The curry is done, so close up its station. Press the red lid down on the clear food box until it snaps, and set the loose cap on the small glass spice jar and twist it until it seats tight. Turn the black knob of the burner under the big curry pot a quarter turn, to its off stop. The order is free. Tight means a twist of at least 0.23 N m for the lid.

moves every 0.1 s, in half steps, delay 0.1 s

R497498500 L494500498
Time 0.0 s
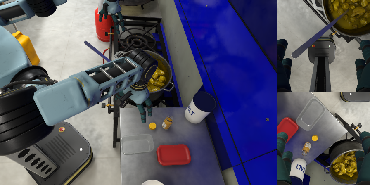C554 R513644332500600501423500564112t519434631i519566631m481566631r481434631e458574281 L482644453500600500577500436112t519566631i519434631m481434631r481566631e412607424

R509508494500486500500e521518488
R528524489500466500500e547546471
R550542480500442500500e571576459
R568556476500424500500e578582466
R581564473500410497500e576578480
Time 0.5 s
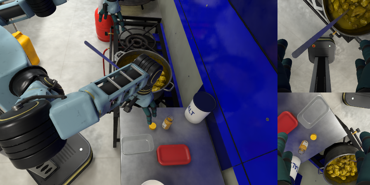C554 R518648330499600501412499547112t519434631i519566631m481566631r481434631e463579277 L482644452500600500577500436112t519566631i519434631m481434631r481566631e412607424

R587570471500400497500
R590572470500394497500
R593576467500392497500
R595578467500392497500
R597578465498392496500
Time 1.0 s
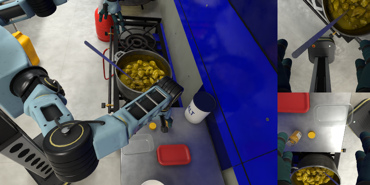C554 R537662324498600501402498478112t519434631i519566631m481566631r481434631e478594275 L482644453500600500577500436112t519566631i519434631m481434631r481566631e412607425

R595576464498392496500
R593576463499392494500
R593574463501392496500
R596572462501394496500
R592568464500400497500
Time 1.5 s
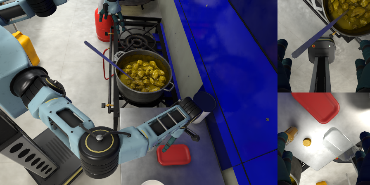C554 R559679317498600501450500413112t519434631i519566631m481566631r481434631e492613280 L482644453500600500577500436112t519566631i519434631m481434631r481566631e412607425

R584564468498408496500
R569560472498420496500
R555552477498432496500
R536536485498450496500
R519520492498470499500
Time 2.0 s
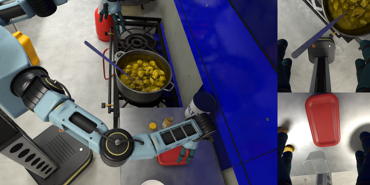C554 R573690312499600501499501400112t519434631i519566631m481566631r481434631e499629288 L482644453500600500577500436112t519566631i519434631m481434631r481566631e412607425

hold
hold
hold
R496498499500500497500
hold
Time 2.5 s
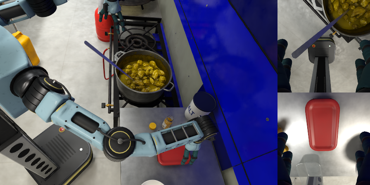C554 R575692311499600500509500400112t519434631i519566631m481566631r481434631e500633291 L482644453500600500577500436112t519566631i519434631m481434631r481566631e412607425

hold
hold
R493528500
R490556500
R487582498500498500500
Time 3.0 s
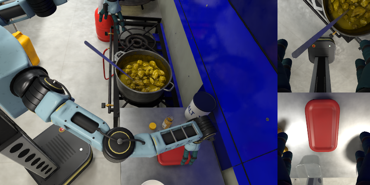C554 R575694311500600500509500400112t519434631i519566631m481566631r481434631e500633291 L482644453500600500577500436112t519566631i519434631m481434631r481566631e412607425

R487588498
R487584498
R490578500
R492570501
R495564504
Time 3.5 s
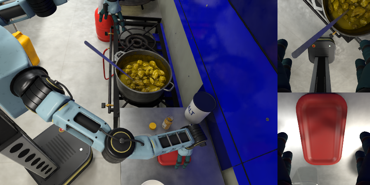C554 R573713311499600500509500400112t519434631i519566631m481566631r481434631e500640293 L482644452500600500577500436112t519566631i519434631m481434631r481566631e412607425

R496554502
R497544500t500505500i500495500m500495500r500505500
R497528500
Rt500505500
Rt500504500i500496500m500496500r500504500
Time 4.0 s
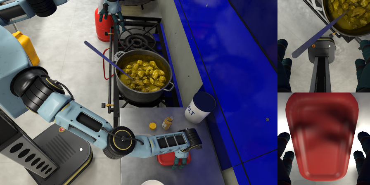C554 R574722311499600500510500400106t519439631i519561631m481561631r481439631e500645297 L482644453500600500577500436112t519566631i519434631m481434631r481566631e412607425

Rt500505500i500496500m500496500r500504500
Ri500496500m500496500r500504500
Rt500504500i500496500m500496500r500504500
Rt500504500i500496500m500496500r500504500
Rt500499500i500501500m500496500r500504500
Rt500506501i500490502m500490502r500509502
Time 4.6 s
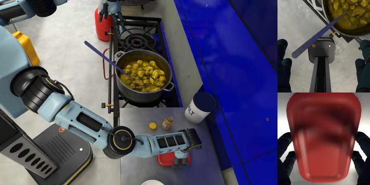C554 R574722311500600500510500400095t519445631i519557631m481556631r481444631e500645297 L482644453500600500577500436112t519566631i519434631m481434631r481566631e412607425

R496494499t500520501i500468501m500469501r500530501
R494476501t500534499i500449495m500450495r500550495
R494454501t500537497i500445491m500445491r500555491
R494428498
R494412498i500445491
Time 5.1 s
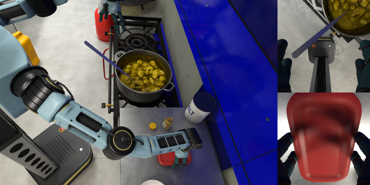C554 R574719311500600500509500400090t519448631i519554632m481554632r481447632e500643295 L482644453500600500577500436112t519566631i519434631m481434631r481566631e412607425

R494408498
R496416499
R496440499
hold
hold
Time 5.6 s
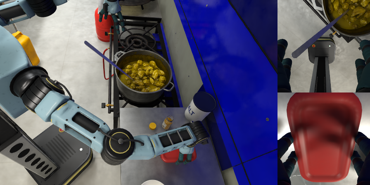C554 R574703311500600500510500400090t519448631i519554632m481554632r481447632e500635290 L482644452500600500577500436112t519566631i519434631m481434631r481566631e412607425

hold
hold
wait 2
R493496500
R492496501
hold
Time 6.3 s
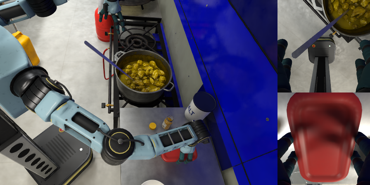C554 R573702311500600500510500400090t519448631i519554632m481554632r481447632e499634290 L482644453500600500577500436112t519566631i519434631m481434631r481566631e412607425

R493496500
hold
hold
R466494505500498500500
R432490514
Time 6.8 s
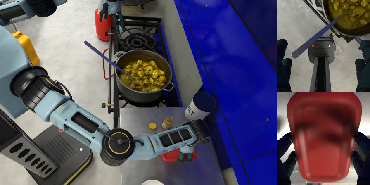C554 R572701312500600500510500400090t519448631i519554632m481554632r481447632e499633288 L482644453500600500577500436112t519566631i519434631m481434631r481566631e412607425

R396488522500496500500
R371488525499496502500
R362492526499496502500
R362494526497496500500 L493500500
R369498524494498498500
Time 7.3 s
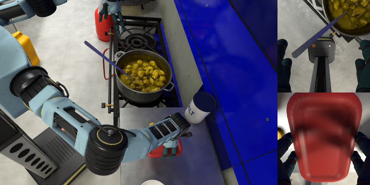C554 R553700316502600498513498401090t519448631i519554632m481554632r481447632e493612281 L482644453500600500577500436112t519566631i519434631m481434631r481566631e412607425

R378498523490498493500
R389498521489498492500
R400498522489496492500
R413500522490496493500
R428506518492498494500
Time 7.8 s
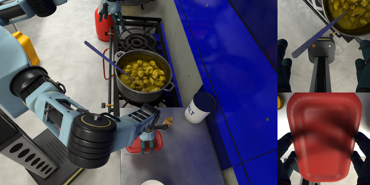C554 R529699321508599490514489402090t519448631i519554632m481554632r481447632e486594282 L482644452500600500577500436112t519566631i519434631m481434631r481566631e412607425

R450518513494498495500
R471530505
R486534502499500502500
R497530500
R504520501
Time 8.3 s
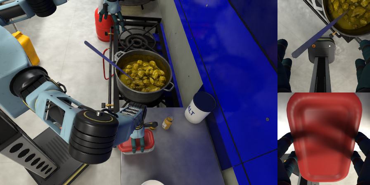C554 R523705322510599488515486402090t519448631i519554632m481554632r481447632e488596283 L482644452500600500577500436112t519566631i519434631m481434631r481566631e412607425

R512510501
R513502502
R516498502
R513502502499500504500
R512506501497500510500
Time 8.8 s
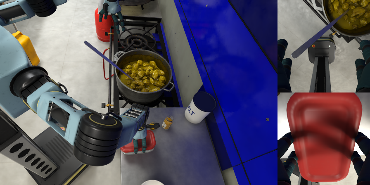C554 R526706322509599488515486402090t519448631i519554632m481554632r481447632e489598283 L482644453500600500577500436112t519566631i519434631m481434631r481566631e412607425

R509510502498500516500
R506512499498500516500
R503508492499500512500
R501504486
R500498483
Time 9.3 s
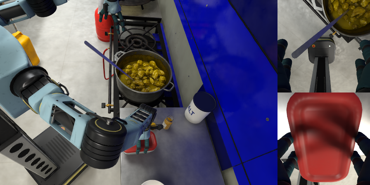C554 R527709322500599486516487402090t519448631i519554632m481554632r481447632e492603283 L482644453500600500577500436112t519566631i519434631m481434631r481566631e412607425

R500498480
R499500482507500500500
R499504484513500502500
R500506487520500503500
R500506490523500502500
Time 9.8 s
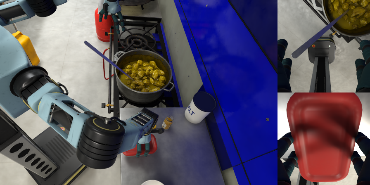C554 R528709319498600492516493402090t519448631i519554632m481554632r481447632e490601282 L482644453500600500577500436112t519566631i519434631m481434631r481566631e412607425

R500504493517500500500
hold
hold
hold
hold
hold
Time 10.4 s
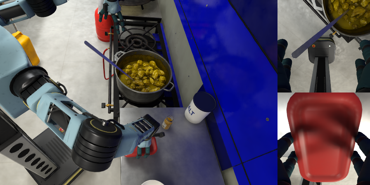C554 R528710318498600500516500401090t519448631i519554632m481554632r481447632e489601281 L482644453500600500577500436112t519566631i519434631m481434631r481566631e412607425

R496506499
R496512499
R497516500
R497516500
R497516500
R498518499
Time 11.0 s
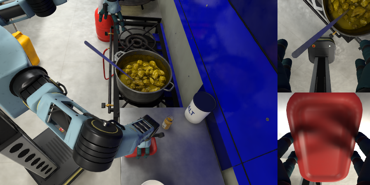C554 R528711318498600500516500401090t519448631i519554632m481554632r481447632e489602281 L482644453500600500577500436112t519566631i519434631m481434631r481566631e412607425

hold
R497516498
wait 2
R498512499
R498510499
R498506499
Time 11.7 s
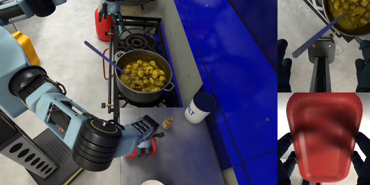C554 R528712318498600499516500401090t519448631i519554632m481554632r481447632e490602281 L481644453500600500577500436112t519566631i519434631m481434631r481566631e412607425

R498502499t500527500i500457497m500458497r500541497
Rt500509501i500485501m500485501r500514501
Rt500499500i500501500m500501500r500499500
Rt500497500i500503500m500503500r500497500
Rt500495500i500505500m500505500r500495500
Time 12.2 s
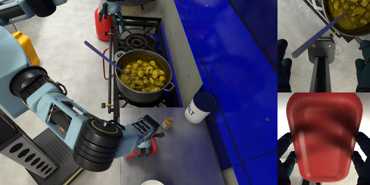C554 R528712318498600500516500401096t519445631i519557631m481557631r481445632e489602281 L482644452500600500577500436112t519566631i519434631m481434631r481566631e412607425

Rt500487500i500509500m500510500r500489500
Rt500488500
Rt500493500m500505500
hold
Rt500501500
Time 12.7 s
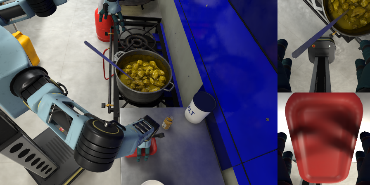C554 R528712318498600500516500401112t519433631i519566631m481566631r481434631e489602281 L482644453500600500577500436112t519566631i519434631m481434631r481566631e412607425

R497494500t500501500
R499476502500498500500
R500452507501490498500
R508430519501468498500
R517420533501442498500t500505500i500495500m500495500r500505500
R530426550501418498500
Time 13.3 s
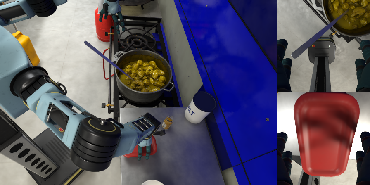C554 R529705320498600500526500403112t519434631i519566631m481566631r481434632e487598280 L482644452500600500577500436112t519566631i519434631m481434631r481566631e412607425

R539438567501404498500t500510500i500490500m500490500r500510500
R550464583500396500500t500512500i500489500m500489500r500510500
R556486595500396500500t500512500i500489500m500489500r500510500
R556500595500402500500t500511499i500489499m500489499r500510499
R551504589501412498500t500511500i500489500m500490500r500509499
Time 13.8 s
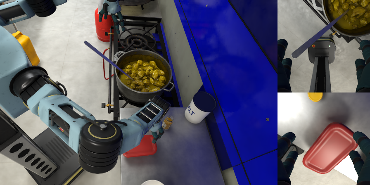C554 R537696333499600499576500436089t519448631i519553632m481553632r481446632e492607281 L482644453500600500577500436112t519566631i519434631m481434631r481566631e412607425

R545504577501424498500t500512500i500489500m500489500r500510499
R536504565501438498500t500506500i500489500m500489500r500511500
R523502542501458498500t500505500i500496500m500496500r500505500
R509500524i500495500m500496500r500505500
Rt500501500i500499500r500501500
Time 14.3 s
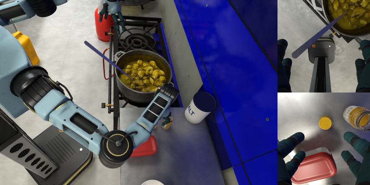C554 R546696348499600499598501482061t519462631i519539631m481539631r481460631e499634288 L482644453500600500577500436112t519566631i519434631m481434631r481566631e412607425

Rt500508499i500487499m500487499r500513499
Rt500501500i500498500m500498500r500503500
Rt500508499i500487498m500488498r500513498
R498500499t500497500i500504500m500504500r500497500
R498504499i500504500m500503500r500497500
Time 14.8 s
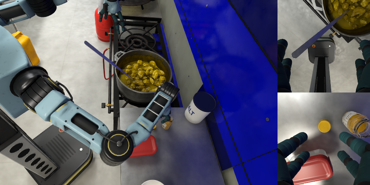C554 R547696350499600499599501486045t519468630i519530631m481530631r481469630e499636289 L482644453500600500577500436112t519566631i519434631m481434631r481566631e412607425

R497528500t500496501
R497556500i500503500r500498500
R497574500500502497500
R497580500t500501500i500498500m500498500r500502500
R498576499i500499500m500499500r500501500
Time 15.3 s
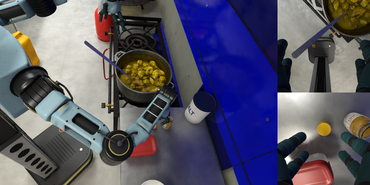C554 R547704350499600499599501486055t519465631i519535631m481535631r481465631e499639290 L482644453500600500577500436112t519566631i519434631m481434631r481566631e412607425

R498568499
R498562499t500505499i500493499m500493499r500507499
R498556499t500501500i500499500m500499500r500501500
R497548500t500504499i500493499m500493499r500507499
R496538499t500505501i500496501m500496501r500504501
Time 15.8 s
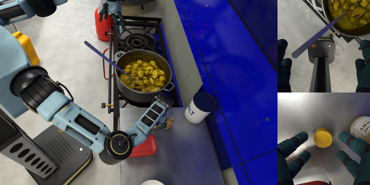C554 R547719350500600499599500485048t519468631i519531631m481531631r481469630e498647293 L482644453500600500577500436112t519566631i519434631m481434631r481566631e412607425

R496524499t500505500
Rt500504501i500496501m500496501r500504501
Rt500505500i500495500m500495500r500505500
Rt500505500i500494500m500494500r500505500
Rt500506500i500494500m500494500r500505500
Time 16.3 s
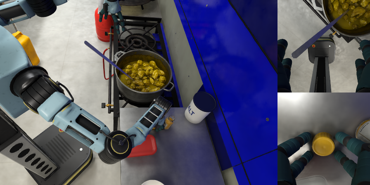C554 R547723350500600499599500485036t519474631i519526631m481525631r481474631e498648294 L482644453500600500577500436112t519566631i519434631m481434631r481566631e412607425

Rt500505500i500494500m500494500r500505500
Rt500505500i500494500m500494500r500505500
Rt500501500i500499500m500494500r500505500
R498498499m500494500r500505500
Rt500504499i500495498m500495498r500504499
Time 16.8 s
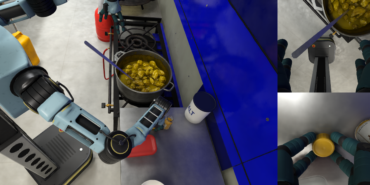C554 R547723350500600499599499485022t519480631i519519632m481518632r481480631e498648294 L482644453500600500577500436112t519566631i519434631m481434631r481566631e412607425

Rt500509497i500487495m500490495r500510496
Rt500511496i500484494m500487494r500514494
Ri500486495m500487495
R497494500
R497480500m500487495
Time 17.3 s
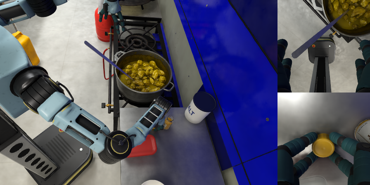C554 R547723350500600499599499485017t519483630i519516630m481515631r481483630e498648294 L482644453500600500577500436112t519566631i519434631m481434631r481566631e412607425

R496460502i500486495
R496434502500498500500m500486495r500513496
R495412504500496500500i500485495r500513495
R494394501500492500500t500510497i500484494m500484494r500515494
R497382498500490500500t500511496i500482493m500483492r500517493
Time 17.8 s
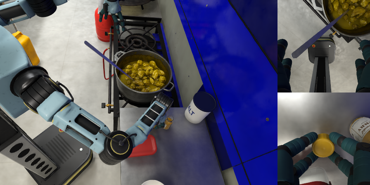C554 R547715350501600499599499486017t519483630i519516630m481515631r481483630e498644292 L482644453500600500577500436112t519566631i519434631m481434631r481566631e412607425

R514378495499488502500r500518493
R538384493499488502500t499511496
R563408493499488502500m500484493
R580436490500488500500
R580460490500490500500
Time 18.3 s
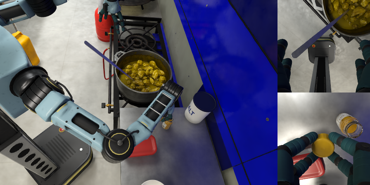C554 R554691349501600499600499494016t519483630i519515630m481514630r481484630e501639295 L482644453500600500577500436112t519566631i519434631m481434631r481566631e412607425

R572474492500492500500
R546484495498494499500
R522490497
hold
hold
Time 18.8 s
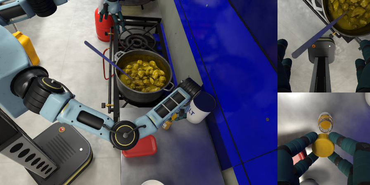C554 R565687348500600500600500499016t519483630i519515630m481514630r481484630e504641303 L482644453500600500577500436112t519566631i519434631m481434631r481566631e412607425

hold
hold
hold
R498508499513500500500
R498516499527500501500
R498522496538500499500
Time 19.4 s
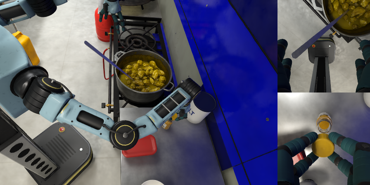C554 R566687348501600502600499499016t519483630i519515630m481514630r481484630e504641302 L482644453500600500577500436112t519566631i519434631m481434631r481566631e412607425

R496522495541500499500
R498522496541500499500
R500520497540500497500
R500518497537500498500
R498516496531500499500
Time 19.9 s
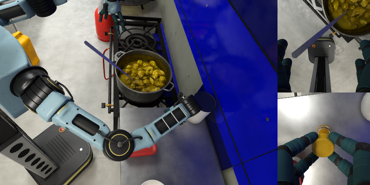C554 R566693348501595532600499499015t519484630i519515630m481514630r481484630e499639291 L482644453500600500577500436112t519566631i519434631m481434631r481566631e412607425

R495512496528500499500
R495512496523502500500e489504484
R497512498516502499500
R496516499
R494518501
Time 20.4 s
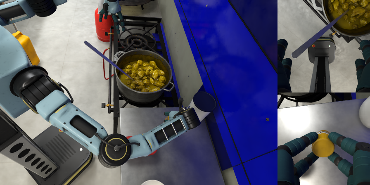C554 R566695348501589545600499498015t519484630i519515630m481514630r481484630e497638288 L482644453500600500577500436112t519566631i519434631m481434631r481566631e412607425

R494518501
R495512504
R496506509
R496500512
R496498515498500499500
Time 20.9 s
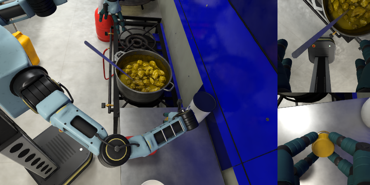C554 R566698349501589545600499498015t519484630i519515630m481514630r481484630e497640288 L482644453500600500577500436112t519566631i519434631m481434631r481566631e412607425

R496500515484500501500i501482492m501484493r501517492
R496500515469500501500i501482492m501484493r501517492
R498500513456500502500i501483492m501484493r501517492
R498500513452500501500i501482492m501484493r501517492
R496498512451500498500i501482493m501484494r501516493
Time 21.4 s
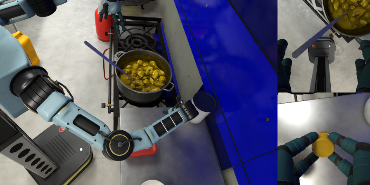C554 R566699352500596527600500499015t519484630i519515630m481514630r481485630e500644296 L482644453500600500577500436112t519566631i519434631m481434631r481566631e412607425

R497498510454500498500i501483493m501484494r501516493
R497500508460500500500i501483493m501484494r501517493
R498502506467500500500i501482493m501484493r501517493
R496502502i501482493m501484493r501517493
R495502496i501482493m501484493r501516493
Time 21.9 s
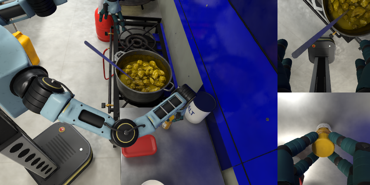C554 R566700353500600501600500499015t519484630i519515631m481514631r481485630e504646307 L482644453500600500577500436112t519566631i519434631m481434631r481566631e412607425

R495500496496500499500i502482492m502484493r502516493
Ri502482492m502484493r502516493
R496498499i502482492m502484493r502517493
Ri502482492m502484493r502517493
Ri502482492m502484493r502516493
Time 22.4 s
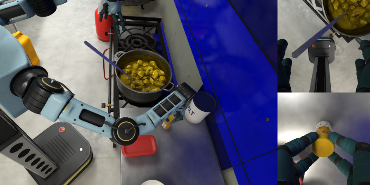C554 R566700353501600499600499499015t519484630i519515631m481514631r481485630e504646307 L482644453500600500577500436112t519566631i519434631m481434631r481566631e412607425

Ri502482492m502484493r502516493
R497502498t498517492i502471484m502473485r502527485
R496506499t498526486i501461472m501462473r501538474
R496512499t498526486i501460471m501462472r501539473
R497516500i501460471m501462472r501538473
R496516499500524500500i501461472m501462473r501538473
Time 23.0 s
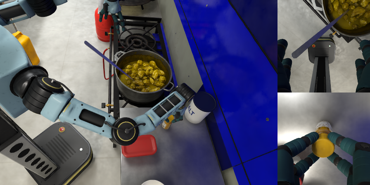C554 R566702353500600499600499499013t519485629i519514630m481513630r481485630e503646307 L482644453500600500577500436112t519566631i519434631m481434631r481566631e412607425

R497518498500568500500i501461472m501463473r501538473
R497522498500608500500i501461472m501463473r501538473
R497524498500634500500i502461472m502463473r502538473
R497528498500644500500t499526485m500462472
R497528498502646501500
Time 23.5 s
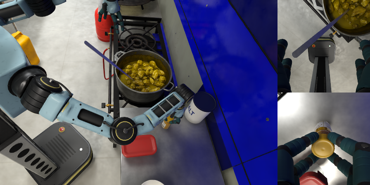C554 R566702352501600499583499445012t520485629i519514630m481512630r481486629e503647308 L481644452500600500577500436112t519566631i519434631m481434631r481566631e412607425

R496530499502648501500
R496530499500648503500
R496530499500648503500
R496530499500646503500
R496532499499646502500
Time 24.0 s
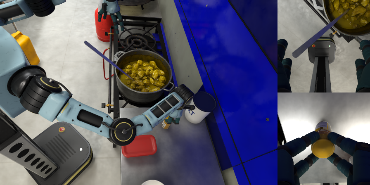C554 R566703352500600500496500400012t521486629i519514630m481512629r481486629e503649308 L481644452500600500577500436112t519566631i519434631m481434631r481566631e412607425

R497532500499646502500
R497530500500648503500
R499530502500648503500
R499532502500648503500
R499532502500648503500
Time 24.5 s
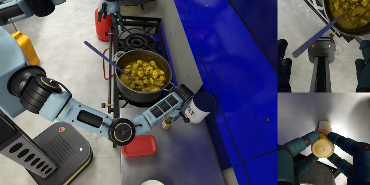C554 R565703352500600501413501451012t521486629i519514630m481511629r481485629e502650309 L481644452500600500577500436112t519566631i519434631m481434631r481566631e412607425

R500532500500648503500
R502532501500648503500
R503532500500646503500
R503532500500646503500
R501532498500636503500
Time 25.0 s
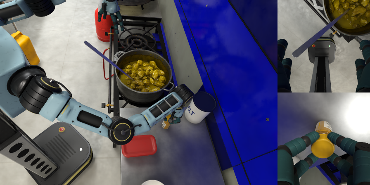C554 R565703352501600501419500558011t521486629i519514629m481511629r481485629e502653311 L480644452500600500577500436112t519566631i519434631m481434631r481566631e412607425

R501532498500616503500
R501532498499598502500
R501532498499586502500
R501534498499578502500
R501534498500570503500
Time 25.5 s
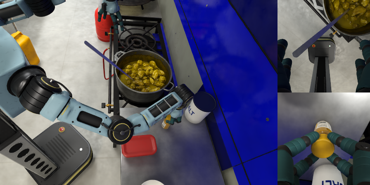C554 R565703353501600501471499596011t521486628i519513629m481512629r481485629e501654312 L480644452500600500577500436112t519566631i519434631m481434631r481566631e412607425

R501534496500564503500
R501532496499560502500
R500534497499552502500
R501534498499542502500
R501534498499532502500
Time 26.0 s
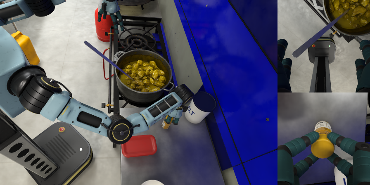C554 R565703353502600501514499599011t521486628i519513629m481512629r481485629e501655313 L480644453500600500577500436112t519566631i519434631m481434631r481566631e412607425

R501534498499524502500
R502534497500522503500
R501534496500520503500
R506504499500498500500
hold
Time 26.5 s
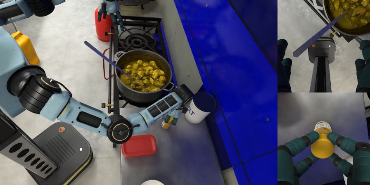C554 R565703353502600501526498597012t521486628i519514629m481512629r481485629e501656313 L480644453500600500577500436112t519566631i519434631m481434631r481566631e412607425

hold
hold
hold
L491506488t500497500i500503500m500503500r500497500e472506564
R500504497 L481514478t500493503i500511504m500511504r500489504
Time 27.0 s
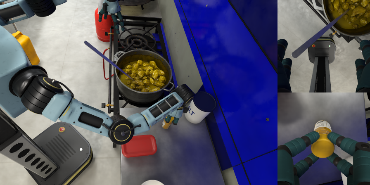C554 R566703353501600501522498597011t521486628i519514629m481512629r481485629e501655313 L481644452500600500577500436112t519565631i519434631m481434631r481566631e411607426

R498502499 L470520470t500498500i500502500m500502500r500498500
R498500499t498523488i500464476m500466476r500535477 L463522467t500491502i500515503m500515503r500485503
Rt499511496i500482492m500483492r500518492 L451532448t500499498i500500498m500500498r500500498
R500498497t500499500i500501500m500501500r500499500 L434546425t500498498i500500498m500500498r500500498
R498490499t500497500i500502500m500502500r500498500 L414560402t500500499i500498498m500498498r500502498
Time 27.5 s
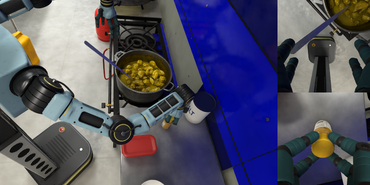C554 R566703353501600501522499597013t521485629i519515630m481512630r481485630e501655313 L476648445500600501577500436098t519558632i519444633m481444633r481556633e402610443

R498476499t500496500i500504500m500504500r500496500 L402568388t500494500i500504499m500504499r500496499
R497452500t499486501i500514500m500516500r500487500 L398578386t500495500
R496428502t499476501i500524500m500526500r500478500 L404590388t500494500i500506500m500506500r500494500
R495408504t498482502i500524500m500528500r500481501 L412606401492494487500i500505501m500505501r500495501
R495392504t498492501i500519499m500523499r500490501 L424620415485486466500t500487501i500520501m500520501r500480501
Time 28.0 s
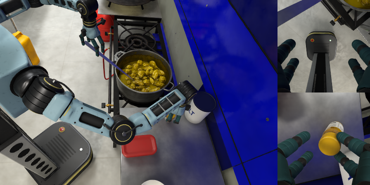C554 R567693353502600501522499597057t520464630i519536631m481535630r481466630e502652312 L457666422502600501577499437088t519552631i519448632m481448632r481552632e388621457

R495380504i500512499m500516499e522446507 L440634437478476443500t500496500i500505500m500505500r500495500
R496372502i500499500m500500501e525430504 L454644455471470425500t500495500i500508499m500508499r500492499
R498368499i500493501m500492501e524420501 L467652467468466416500t500498499i500500498m500500498r500500498
R499368494m500490501e524416505 L473654472468466410500t500494499i500502499m500502499r500498499
R500394493i500494501e517432508 L477624475472474424500t500496500i500504500m500504500r500496500
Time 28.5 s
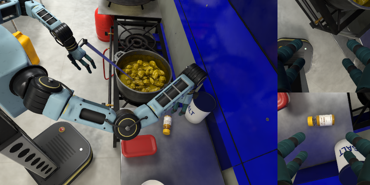C554 R567668354502600501522499597061t518463631i519540631m481541631r481463631e507639313 L451694413550586492577452457068t519543631i519458631m481458631r481542631e363643465

R499430494e510454507 L478584479480484447500t500495500i500505500m500505500r500495500
R498462496e506472505 L485550484488492466500t500495500i500508500m500508500r500492500e429568471
R497478498m500499500e503484502 L491536488492494477500t500499500i500501500m500501500r500499500e441568465
R497482500e503486502 L496530492494494481500t500491499i500513498m500513498r500487498e441578453
R497482500e502486504 L503520482494498481500t500499500i500499500m500499500r500501500e431610415
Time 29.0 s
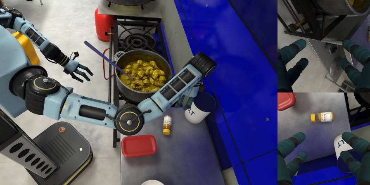C554 R567658353502600501522499597058t518463631i519537631m481538631r481463631e508633313 L449706410571569489564430469057t519538631i519464631m481464631r481536631e348657460

R494482501e502484504 L501520488493496482500e411636365
R496480499e503484502 L492528501495492484500e402634331
R496482499e502484504 L487536510496490485500e410606327
R496482499e502484504 L484540515498488486500e428572343
R497482500e502486504 L487538510498488486500e450544377
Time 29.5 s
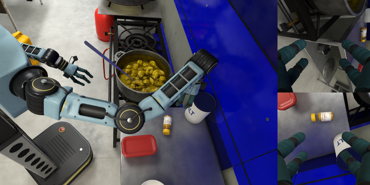C554 R567654353502600501522499597057t518463631i519537631m481538631r481463631e508629313 L449711409579560488556421474056t519536631i519464631m481464631r481536631e330682430

R497484500e500484503 L491536506498490486500t500499500i500501500m500501500r500499500e464524412
R497472500e502476501 L494558498492486471500t500496499i500506499m500506499r500494499e463516409
R496456502e500460503 L493596490483480450500t500487498i500519497m500519497r500481497e466512402
R496454499e502460501 L491626486478472433500t500495499i500508499m500508499r500492499
L487636488477466428500t500484497i500523494m500523494r500477494e529516475
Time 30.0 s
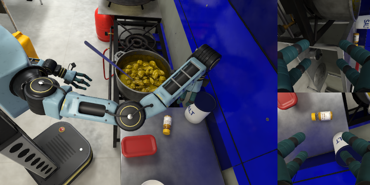C554 R567648353502600501522499597057t518463631i519537631m481538631r481463631e508624313 L449725408592538493537408486036t519528630i519475630m481475630r481525630e323686412

R497484498 L484624495479466432500t500502501i500495501m500495501r500505501e569522512
L484610501482470441500e597528518
L486578505489478459500t500508502r500512503e591522509
L492542504495488476500e560514500
hold
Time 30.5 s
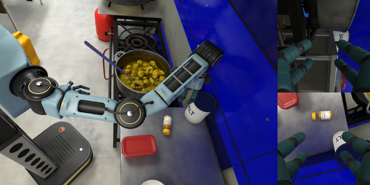C554 R567647353502600501522499597057t518463631i519537631m481538631r481463631e508622313 L447744408600501508501400501042t519530631i519471631m481471631r481529631e338690414

hold
hold
hold
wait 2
L496500499
hold
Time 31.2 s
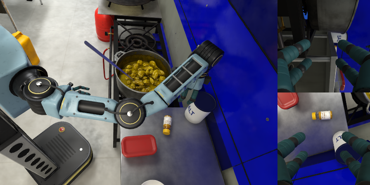C554 R567647353502600501522499597057t518463631i519537631m481538631r481463631e508622313 L447745408600500509500400501043t519530631i519471631m481471631r481529631e339691414

hold
hold
L498498499
R497502500 L498502499
R497512500e500510503 L498512499e502514501
R497526500e500526503 L497526500e502528501
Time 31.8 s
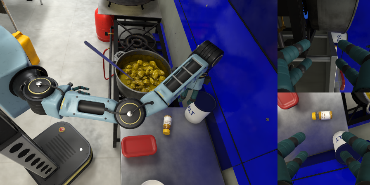C554 R567647353502600501522499597057t518463631i519537631m481538631r481463631e508622313 L446745408600500509500400501043t519530631i519471631m481471631r481529631e339691413

R496542499e500542503 L497542500e502544501
R496556499e500552500 L497556500e507552498
R496562499e500556497 L498564499e511556498
R498560499e500556500 L498560499e508556499
R498556499e500554503 L498556499e506556499
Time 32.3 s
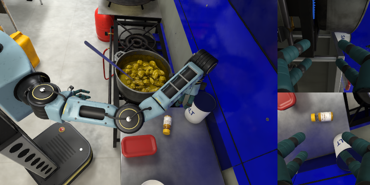C554 R567658353502600501523499597057t518463631i519537631m481538631r481463631e508633312 L446756408600500509500400501043t519530631i519471631m481471631r481529631e340701413

R497552500e500554503 L499554502e503554500
R496550499e500552503 L499552502e500554500
R496550499e500554503 L499552502e500554500
R496550499e500554503 L497552500e500554500
R497550500e500552503 L497552500e500554500
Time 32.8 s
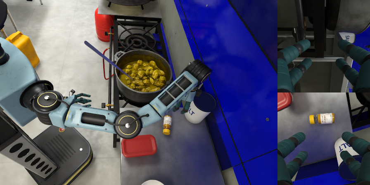C554 R567668353502600501523499597057t518463631i519537631m481538631r481463631e508641312 L447766408600500509500400501043t519530631i519471631m481471631r481529631e340709413

R497552500e500552503 L497554500e501554498
R497552500e500552503 L498554499e503554500
R496550499e500552503 L498550499e500554500
R496550499e500554503 L498550499e500554500
R496546499e500552503 L497546500e496554502
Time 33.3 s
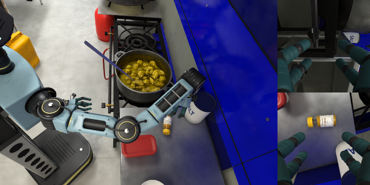C554 R567680353502600501522499597057t518463631i519537631m481538631r481463631e508654312 L446778408600500509500400501043t519530631i519471631m481471631r481529631e340722413

R497538500e501546508 L497538500e490550503
Le490534503
L498510499
hold
hold
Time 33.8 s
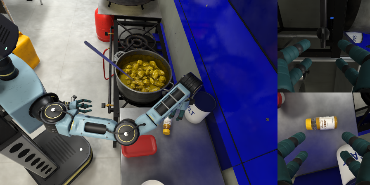C554 R567685353502600501522499597057t518463631i519537631m481538631r481463631e508660313 L446783408600500509500400501043t519530631i519471631m481471631r481529631e339729414

hold
L528502506t500498500i500501500m500501500r500499500
L554502511498502499500t500496499i500505499m500505499r500494499e556506509
L573502513t500497500i500502500m500502500r500498500e573506510
L575502514t500495499i500507499m500507499r500492498
L568502509500500500500t500498501i500501501m500501501r500499501
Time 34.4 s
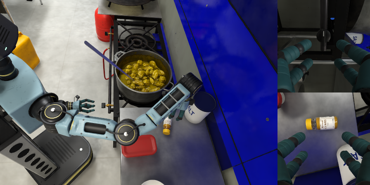C554 R567685353502600501522499597057t518463631i519537631m481538631r481463631e508660313 L455783409600500508499400501037t519527631i519473630m481473630r481526631e348730415

R496498499 L561500506t500496499i500506499m500506499r500493499
L550500503t500501501i500499501m500499501r500501501
L542498501t500495499i500508498m500508498r500493498
L526498502t500497501i500503501m500503501r500497501
Lt500496501i500503501m500503501r500496501
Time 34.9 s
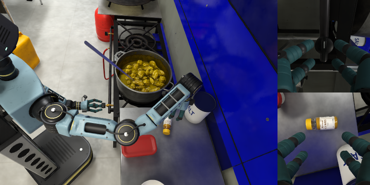C554 R567685353502600501522499597057t518463631i519537631m481538631r481463631e508661313 L465784410600499508499400501031t519524631i519477630m481477630r481522630e358729414

Lt500496501i500502501m500502501r500497501
Lt500495500i500504500m500504500r500496500
Lt500494500i500505500m500505500r500495500
L500500500t500494500i500505500m500505500r500495500
Lt500494500i500504500m500504500r500495500
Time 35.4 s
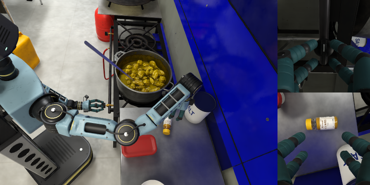C554 R567685353502600501522499597057t518463631i519537631m481538631r481463631e508661313 L467784411600500508500400501015t519515631i519484631m481484631r481515631e359729413

Lt500494500i500505500m500505500r500495500
Lt500496500i500505500m500505500r500495500
Lt500500499r500499500
Li500502500m500499500r500501500
L498500499506500499500t500491496i500508496m500508496r500490495
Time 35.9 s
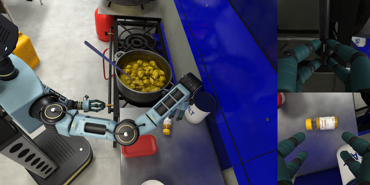C554 R567685353502600501522499597057t518463631i519537631m481538631r481463631e508661313 L467784411600500508500400501007t519512631i519489631m481489631r481512632e360729413

L498498499533500503500t500485494i500516492m500517492r500480491
L497498500566500505500t500481492i500522488m500523488r500474487
L497500500601500509500t500484493i500523488e498500499
L497500500624500509500i500523487r500476487e503500502
L497498500636500510500e503500502
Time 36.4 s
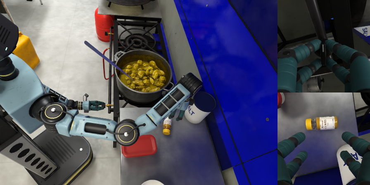C554 R567685353502600501522499597057t518463631i519537631m481538631r481463631e508661313 L468784410600500508504410456003t519508631i519489631m481491630r481510631e359729413

L497498500638500509500e503500502
L497498500634500509500e501500498
L497496500624500509500e502500501
L497496500602500507500e502500501
L498496499584500506500e502500501
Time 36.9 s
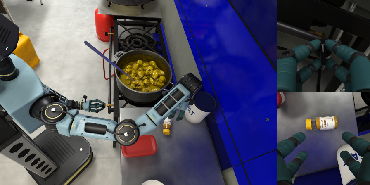C554 R567685353502600501522499597057t518463631i519537631m481538631r481463631e508661313 L468784410600500508508479403003t519508630i519489631m481490630r481510631e360729413

L498496499560500503500
L498496499543500503500
L498496499526500502500
hold
L498496499506500499500
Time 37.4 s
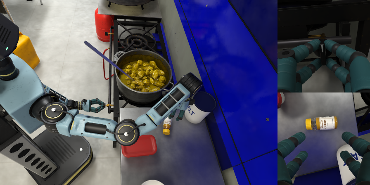C554 R567685353502600501522499597057t518463631i519537631m481538631r481463631e508661313 L468784410600501508508509401003t519507630i519488631m481491630r481510631e359729413

hold
Lt500488494
hold
Lt500494497i500513494m500511495r500487494
Lt500499500i500499500m500500501r500501500
Lt500502500i500498500m500498500r500502500
Lt500504500i500496500m500496500r500504500
Lt500512500i500491500m500490500r500510500
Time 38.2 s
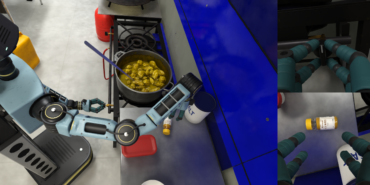C554 R567685353502600501522499597057t518463631i519537631m481538631r481463631e508661313 L468784410600500508508509401009t519509630i519484631m481488631r481513631e359729413

Lt500519500i500482499m500480499r500516499
Li500487500m500485500r500513500
Lt500509500i500494500m500491500
hold
hold
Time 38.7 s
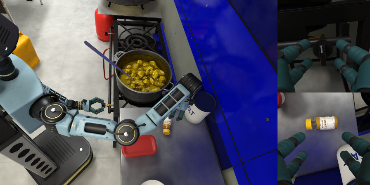C554 R567685353502600501522499597057t518463631i519537631m481538631r481463631e508661313 L468784410600500508508510401040t519527631i519471631m481472631r481527631e359729413

L486500499t500502500i500499500m500498500r500502500
L464500498i500499500
L435500496t500504500i500497500m500497500r500504500
L412500494
L403500492t500504500i500496500m500497500r500504500
L405500493m500497500
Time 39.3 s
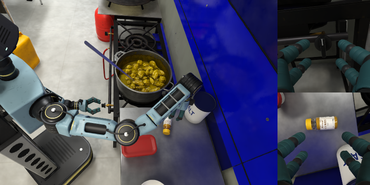C554 R567685353502600501522499597057t518463631i519537631m481538631r481463631e508661313 L460784410600501508508510401045t519531631i519470631m481470631r481530631e351730414

L425500493i500498500
L452498497
hold
hold
hold
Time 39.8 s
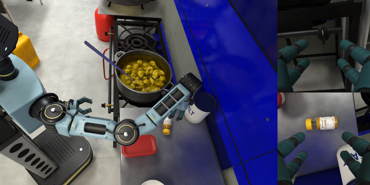C554 R567685353502600501522499597057t518463631i519537631m481538631r481463631e508661313 L446784408600501508508510401050t519533631i519467631m481467631r481533631e340729415

hold
R496508495504478495500t500499500i500501500m500501500r500499500
R494518491507452488500t500497500i500503500m500502500r500498500
R492532484512424481500
R490538480515406476500t500497500i500504500m500503500r500496500
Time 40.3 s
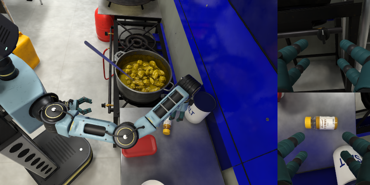C554 R567688352506600505502495600061t518461631i519539631m481539631r481462631e507662307 L446784408600500508508510401050t519533631i519467631m481467631r481533631e340729415

R490542477518396473500t500498500r500497500
R490542477519390472500t500497500i500504500m500504500r500496500
R490542477519388472500m500503500
R491542478519388472500t500497500i500503500m500503500r500497500
R493542480519392472500m500502500
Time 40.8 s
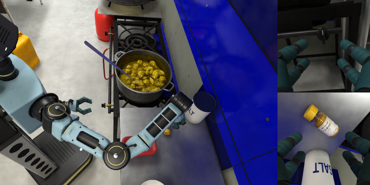C554 R566696348514596523438490578069t518458631i519543631m481542631r481458631e501663292 L446784408600500508508510401050t519533631i519467631m481467631r481533631e340729415

R494540481518400473500t500498500i500502500m500502500r500498500
R496534482515414476500m500502500r500498500
R496528485513430480500t500499500
R497516490508454486500
hold
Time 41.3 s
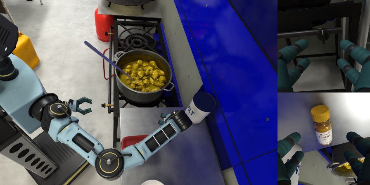C554 R565704345509591541403498525073t518456631i519544631m481545631r481455631e496660283 L446784408600500508508510401050t519533631i519467631m481467631r481533631e340729415

hold
hold
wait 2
R500518507t500501500i500499500m500499500r500501500
R501538516
R502554524500498500500t500507500i500491500m500491500r500509500
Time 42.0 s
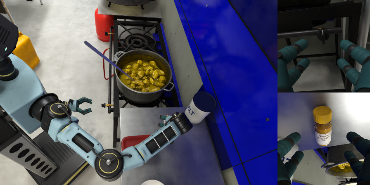C554 R565705345508590542402500518073t518455631i519544631m481545631r481455631e496660283 L446784408600500508508510401050t519533631i519467631m481467631r481533631e340729415

R504556528t500502500i500498500m500497500r500503500
R502554527t500508500i500489500m500488500r500512500
R503548522t500499500i500501500m500501500r500499500
R501540518
R500532513
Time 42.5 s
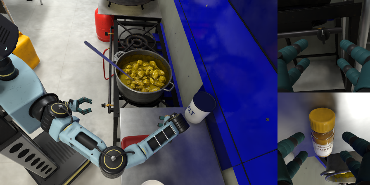C554 R566716350507590543402500517059t518462631i519537631m481536631r481464631e498663286 L446784408600500508508510401050t519533631i519467631m481467631r481533631e340729415

R498520509
hold
hold
Rt500505500i500496500m500495500r500505500
hold
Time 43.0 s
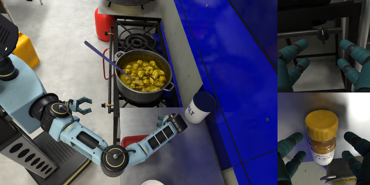C554 R567721352507590542402500517065t518459631i519540631m481541631r481459631e499665287 L446784408600500508508510401050t519533631i519467631m481467631r481533631e340729415

Rt500505500i500496500m500495500
Rt500505500i500495500m500495500r500505500
Rt500505500i500495500m500495500r500505500
Rt500505500i500495500m500495500r500505500
Rt500505500i500495500m500495500r500505500
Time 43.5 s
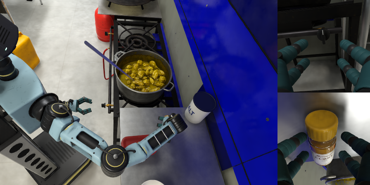C554 R567721352507590542402500517052t518466631i519535631m481534631r481466631e499665287 L446784408600500508508510401050t519533631i519467631m481467631r481533631e340729415

Rt500505500i500495500m500495500r500505500
Rt500505500i500494500m500495500r500505500
Rt500505500i500494500m500495500r500505500
Rt501500500i500494500m500495500r500505500
Rt500499500i500499500m500495500r500505500
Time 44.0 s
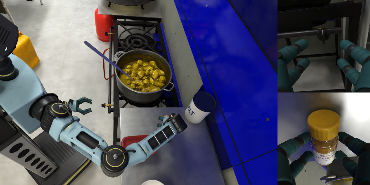C554 R567721352507590542402500517039t518473631i519528632m481527631r481472631e499665287 L446784408600500508508510401050t519533631i519467631m481467631r481533631e340729415

Ri500500499m500500499r500506500
Rt500506499i500491498m500493498r500507498
R500498500t500515496i500476493m500479493r500521493
Rt500523492i500465485m500467486r500532485
Rt500523491i500463483m500465484r500534483
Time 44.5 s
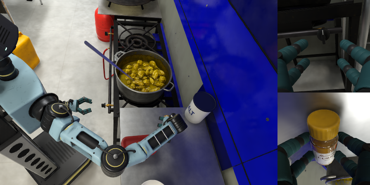C554 R567721352507590542402500517037t519474631i519527631m481525631r481476631e499665287 L446784408600500508508510401050t519533631i519467631m481467631r481533631e340729415

hold
Ri500463483
hold
Rr500532485
R497496500 L498496499
R497484500e502484501 L498484499e501486498
R498466499e502466501 L498468499e501468498
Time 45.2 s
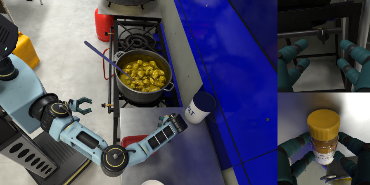C554 R567720352507590543402500517035t519475630i519526631m481524631r481478630e499665287 L446784408600500508508510401050t519533631i519467631m481467631r481533631e340729415

R498446499e502450501 L497448500e498452499
R497430500e500444500 L497434500e493444502
R497430500e502444501 L497434500e493442502
R497434500e502444501 L498438499e497444500
R497440500e502446501 L500442500e500444500
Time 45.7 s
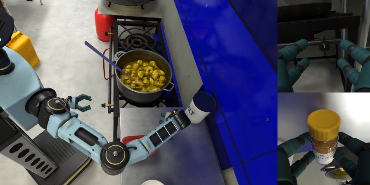C554 R567709352508590542402500517035t519475630i519526631m481523631r481478630e499656287 L446773408600500508508510401050t519533631i519467631m481467631r481533631e338720416

R497442500e500446500 L500444500e503446500
R496444499e500446500 L499444502e503446500
R496444499e502446501 L497446500e503446500
R496452499e502446501 L497454500e510448497
R497466500e500458503 L498470499e512460497
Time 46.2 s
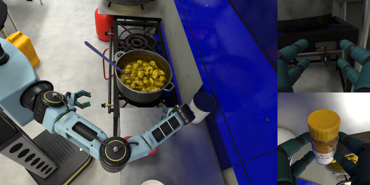C554 R567698352507590542402500517035t519475630i519526631m481523631r481478630e499645287 L446762408600500508508510401050t519533631i519467631m481467631r481533631e338709416

Le510476497
hold
hold
L497498500
hold
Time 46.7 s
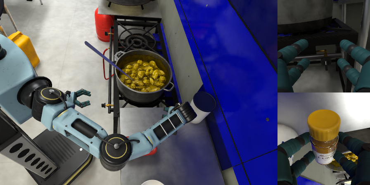C554 R567696352507590542402500517035t519475630i519526631m481523631r481478630e499639287 L446759408600500508508510401050t519533631i519467631m481467631r481533631e340704415

hold
R496500499485490494500
R494502501468480486500
R492504504451468478500
R491506508442462474500
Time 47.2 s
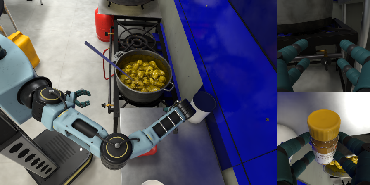C554 R567696352509594534401505511035t519475630i519526631m481523631r481478630e499640288 L446759408600500508508510401050t519533631i519467631m481467631r481533631e340704415

R491506508436458469500
R488508509431456468500
R490508507431456468500
R488510506431456468500
R488510506431456468500i500463482
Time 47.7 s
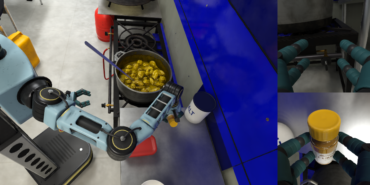C554 R566699352525597495406523475035t519475630i519526631m481523630r481478630e503642295 L446759408600500508508510401050t519533631i519467631m481467631r481533631e340704415

R488512506430454467500
R487512508430454467500
R487514508430454467500
R488520506433458469500
R489526504436460472500
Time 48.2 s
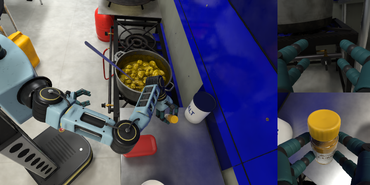C554 R565701352552578464426521437035t519475630i519526631m481523630r481478630e505646302 L446759408600500508508510401050t519533631i519467631m481467631r481533631e340704415

R490534503442464474500
R492538501448466476500
R492540501456470479500
R493538502465476483500
R496536502477484490500
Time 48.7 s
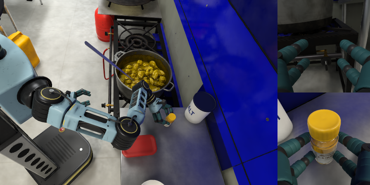C554 R564709353574549455447502415035t519475630i519526631m481523630r481478630e506653309 L446759408600500508508510401050t519533631i519467631m481467631r481533631e340704415

R497534500
hold
R496512499
hold
hold
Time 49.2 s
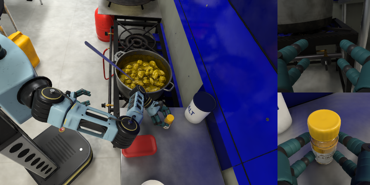C554 R564713353577546455450499413035t519475630i519526631m481523630r481478630e506655310 L446759408600500508508510401050t519533631i519467631m481467631r481533631e340704415

Ri501462481r501531486
hold
R499498502
R500502503500502497500
R499504504
R498506503
R496504502
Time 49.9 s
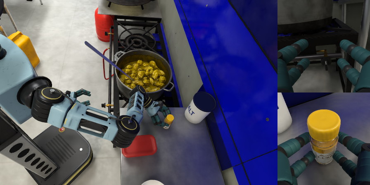C554 R564714353577545455450499414035t519475630i519526631m481522630r481478631e506656311 L446759408600500508508510401050t519533631i519467631m481467631r481533631e340704415

R496504499
R496504499
R497504500
R497498500
hold
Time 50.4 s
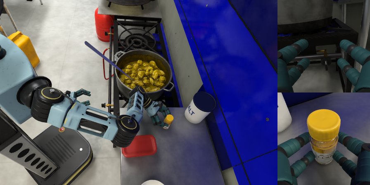C554 R564715353577545455450499414035t519475630i519526631m481522630r481478631e506657312 L446759408600500508508510401050t519533631i519467631m481467631r481533631e340704415

hold
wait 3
Rt500518495i501469487m501474489r501526490
Rt500507498i500487496m500489497r500510497
Rt500499500i500501500m500501500r500499500
Rt500497500i500503500m500503500r500497500
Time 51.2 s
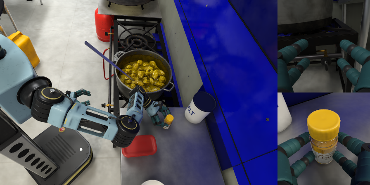C554 R564715353577545455450499414036t519474630i519526631m481523631r481477631e506656312 L446759408600500508508510401050t519533631i519467631m481467631r481533631e340704415

Rt500496500i500505500m500505500r500496500
hold
Rm500504500r500496500
Rm500504500r500495500
Rt500496500i500504500m500506500r500493500
Rt500484501i500515500m500517500r500483500
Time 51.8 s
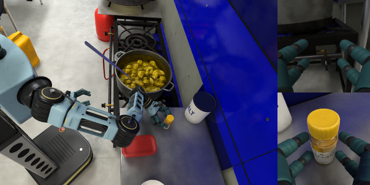C554 R564715353577545455450499414046t519470630i519532631m481530631r481471631e506656312 L446759408600500508508510401050t519533631i519467631m481467631r481533631e340704415

Ri500514500
Rm500512500r500488500
hold
hold
R497496500
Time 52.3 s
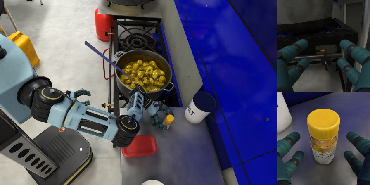C554 R564715353577545455450499414075t519454631i519545631m481545631r481455631e506656312 L446759408600500508508510401050t519533631i519467631m481467631r481533631e340704415

R487490508
R474482515e505488506
R458474523e508478513
R448464529e511470518
R439452534e510464523
R434440538e512460527
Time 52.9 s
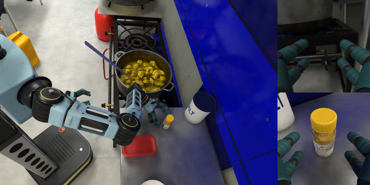C554 R558711357577545455450500413075t519454631i519546631m481546631r481454631e507652314 L446759408600500508508510401050t519533631i519467631m481467631r481533631e340704415

R437432537e511456528
R442430534e511454526
R451434528e508456526
R460442523e506460522
R474460515e504472518
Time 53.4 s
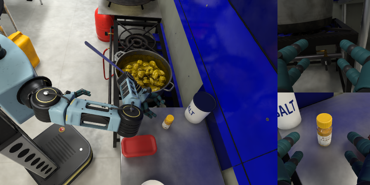C554 R547699364577545455450500413075t519454631i519546631m481546631r481454631e509645318 L446759408600500508508510401050t519533631i519467631m481467631r481533631e340704415

hold
R493490502
hold
hold
hold
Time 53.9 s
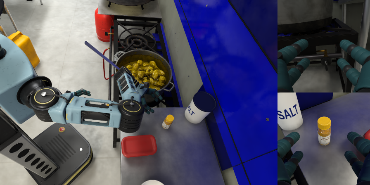C554 R544694366577545455450499414075t519454631i519546631m481546631r481454631e509642320 L446759408600500508508510401050t519533631i519467631m481467631r481533631e340704415

hold
hold
hold
hold
hold
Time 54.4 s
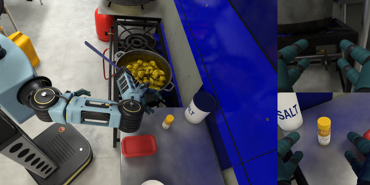C554 R544694366577545455450499414075t519454631i519546631m481546631r481454631e509642320 L446759408600500508508510401050t519533631i519467631m481467631r481533631e340704415

hold
hold
hold
hold
hold
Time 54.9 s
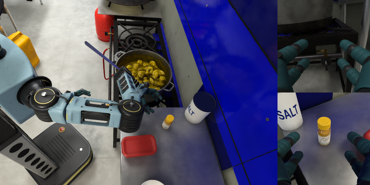C554 R544694366577545455450499414075t519454631i519546631m481546631r481454631e509642320 L446759408600500508508510401050t519533631i519467631m481467631r481533631e340704415

done
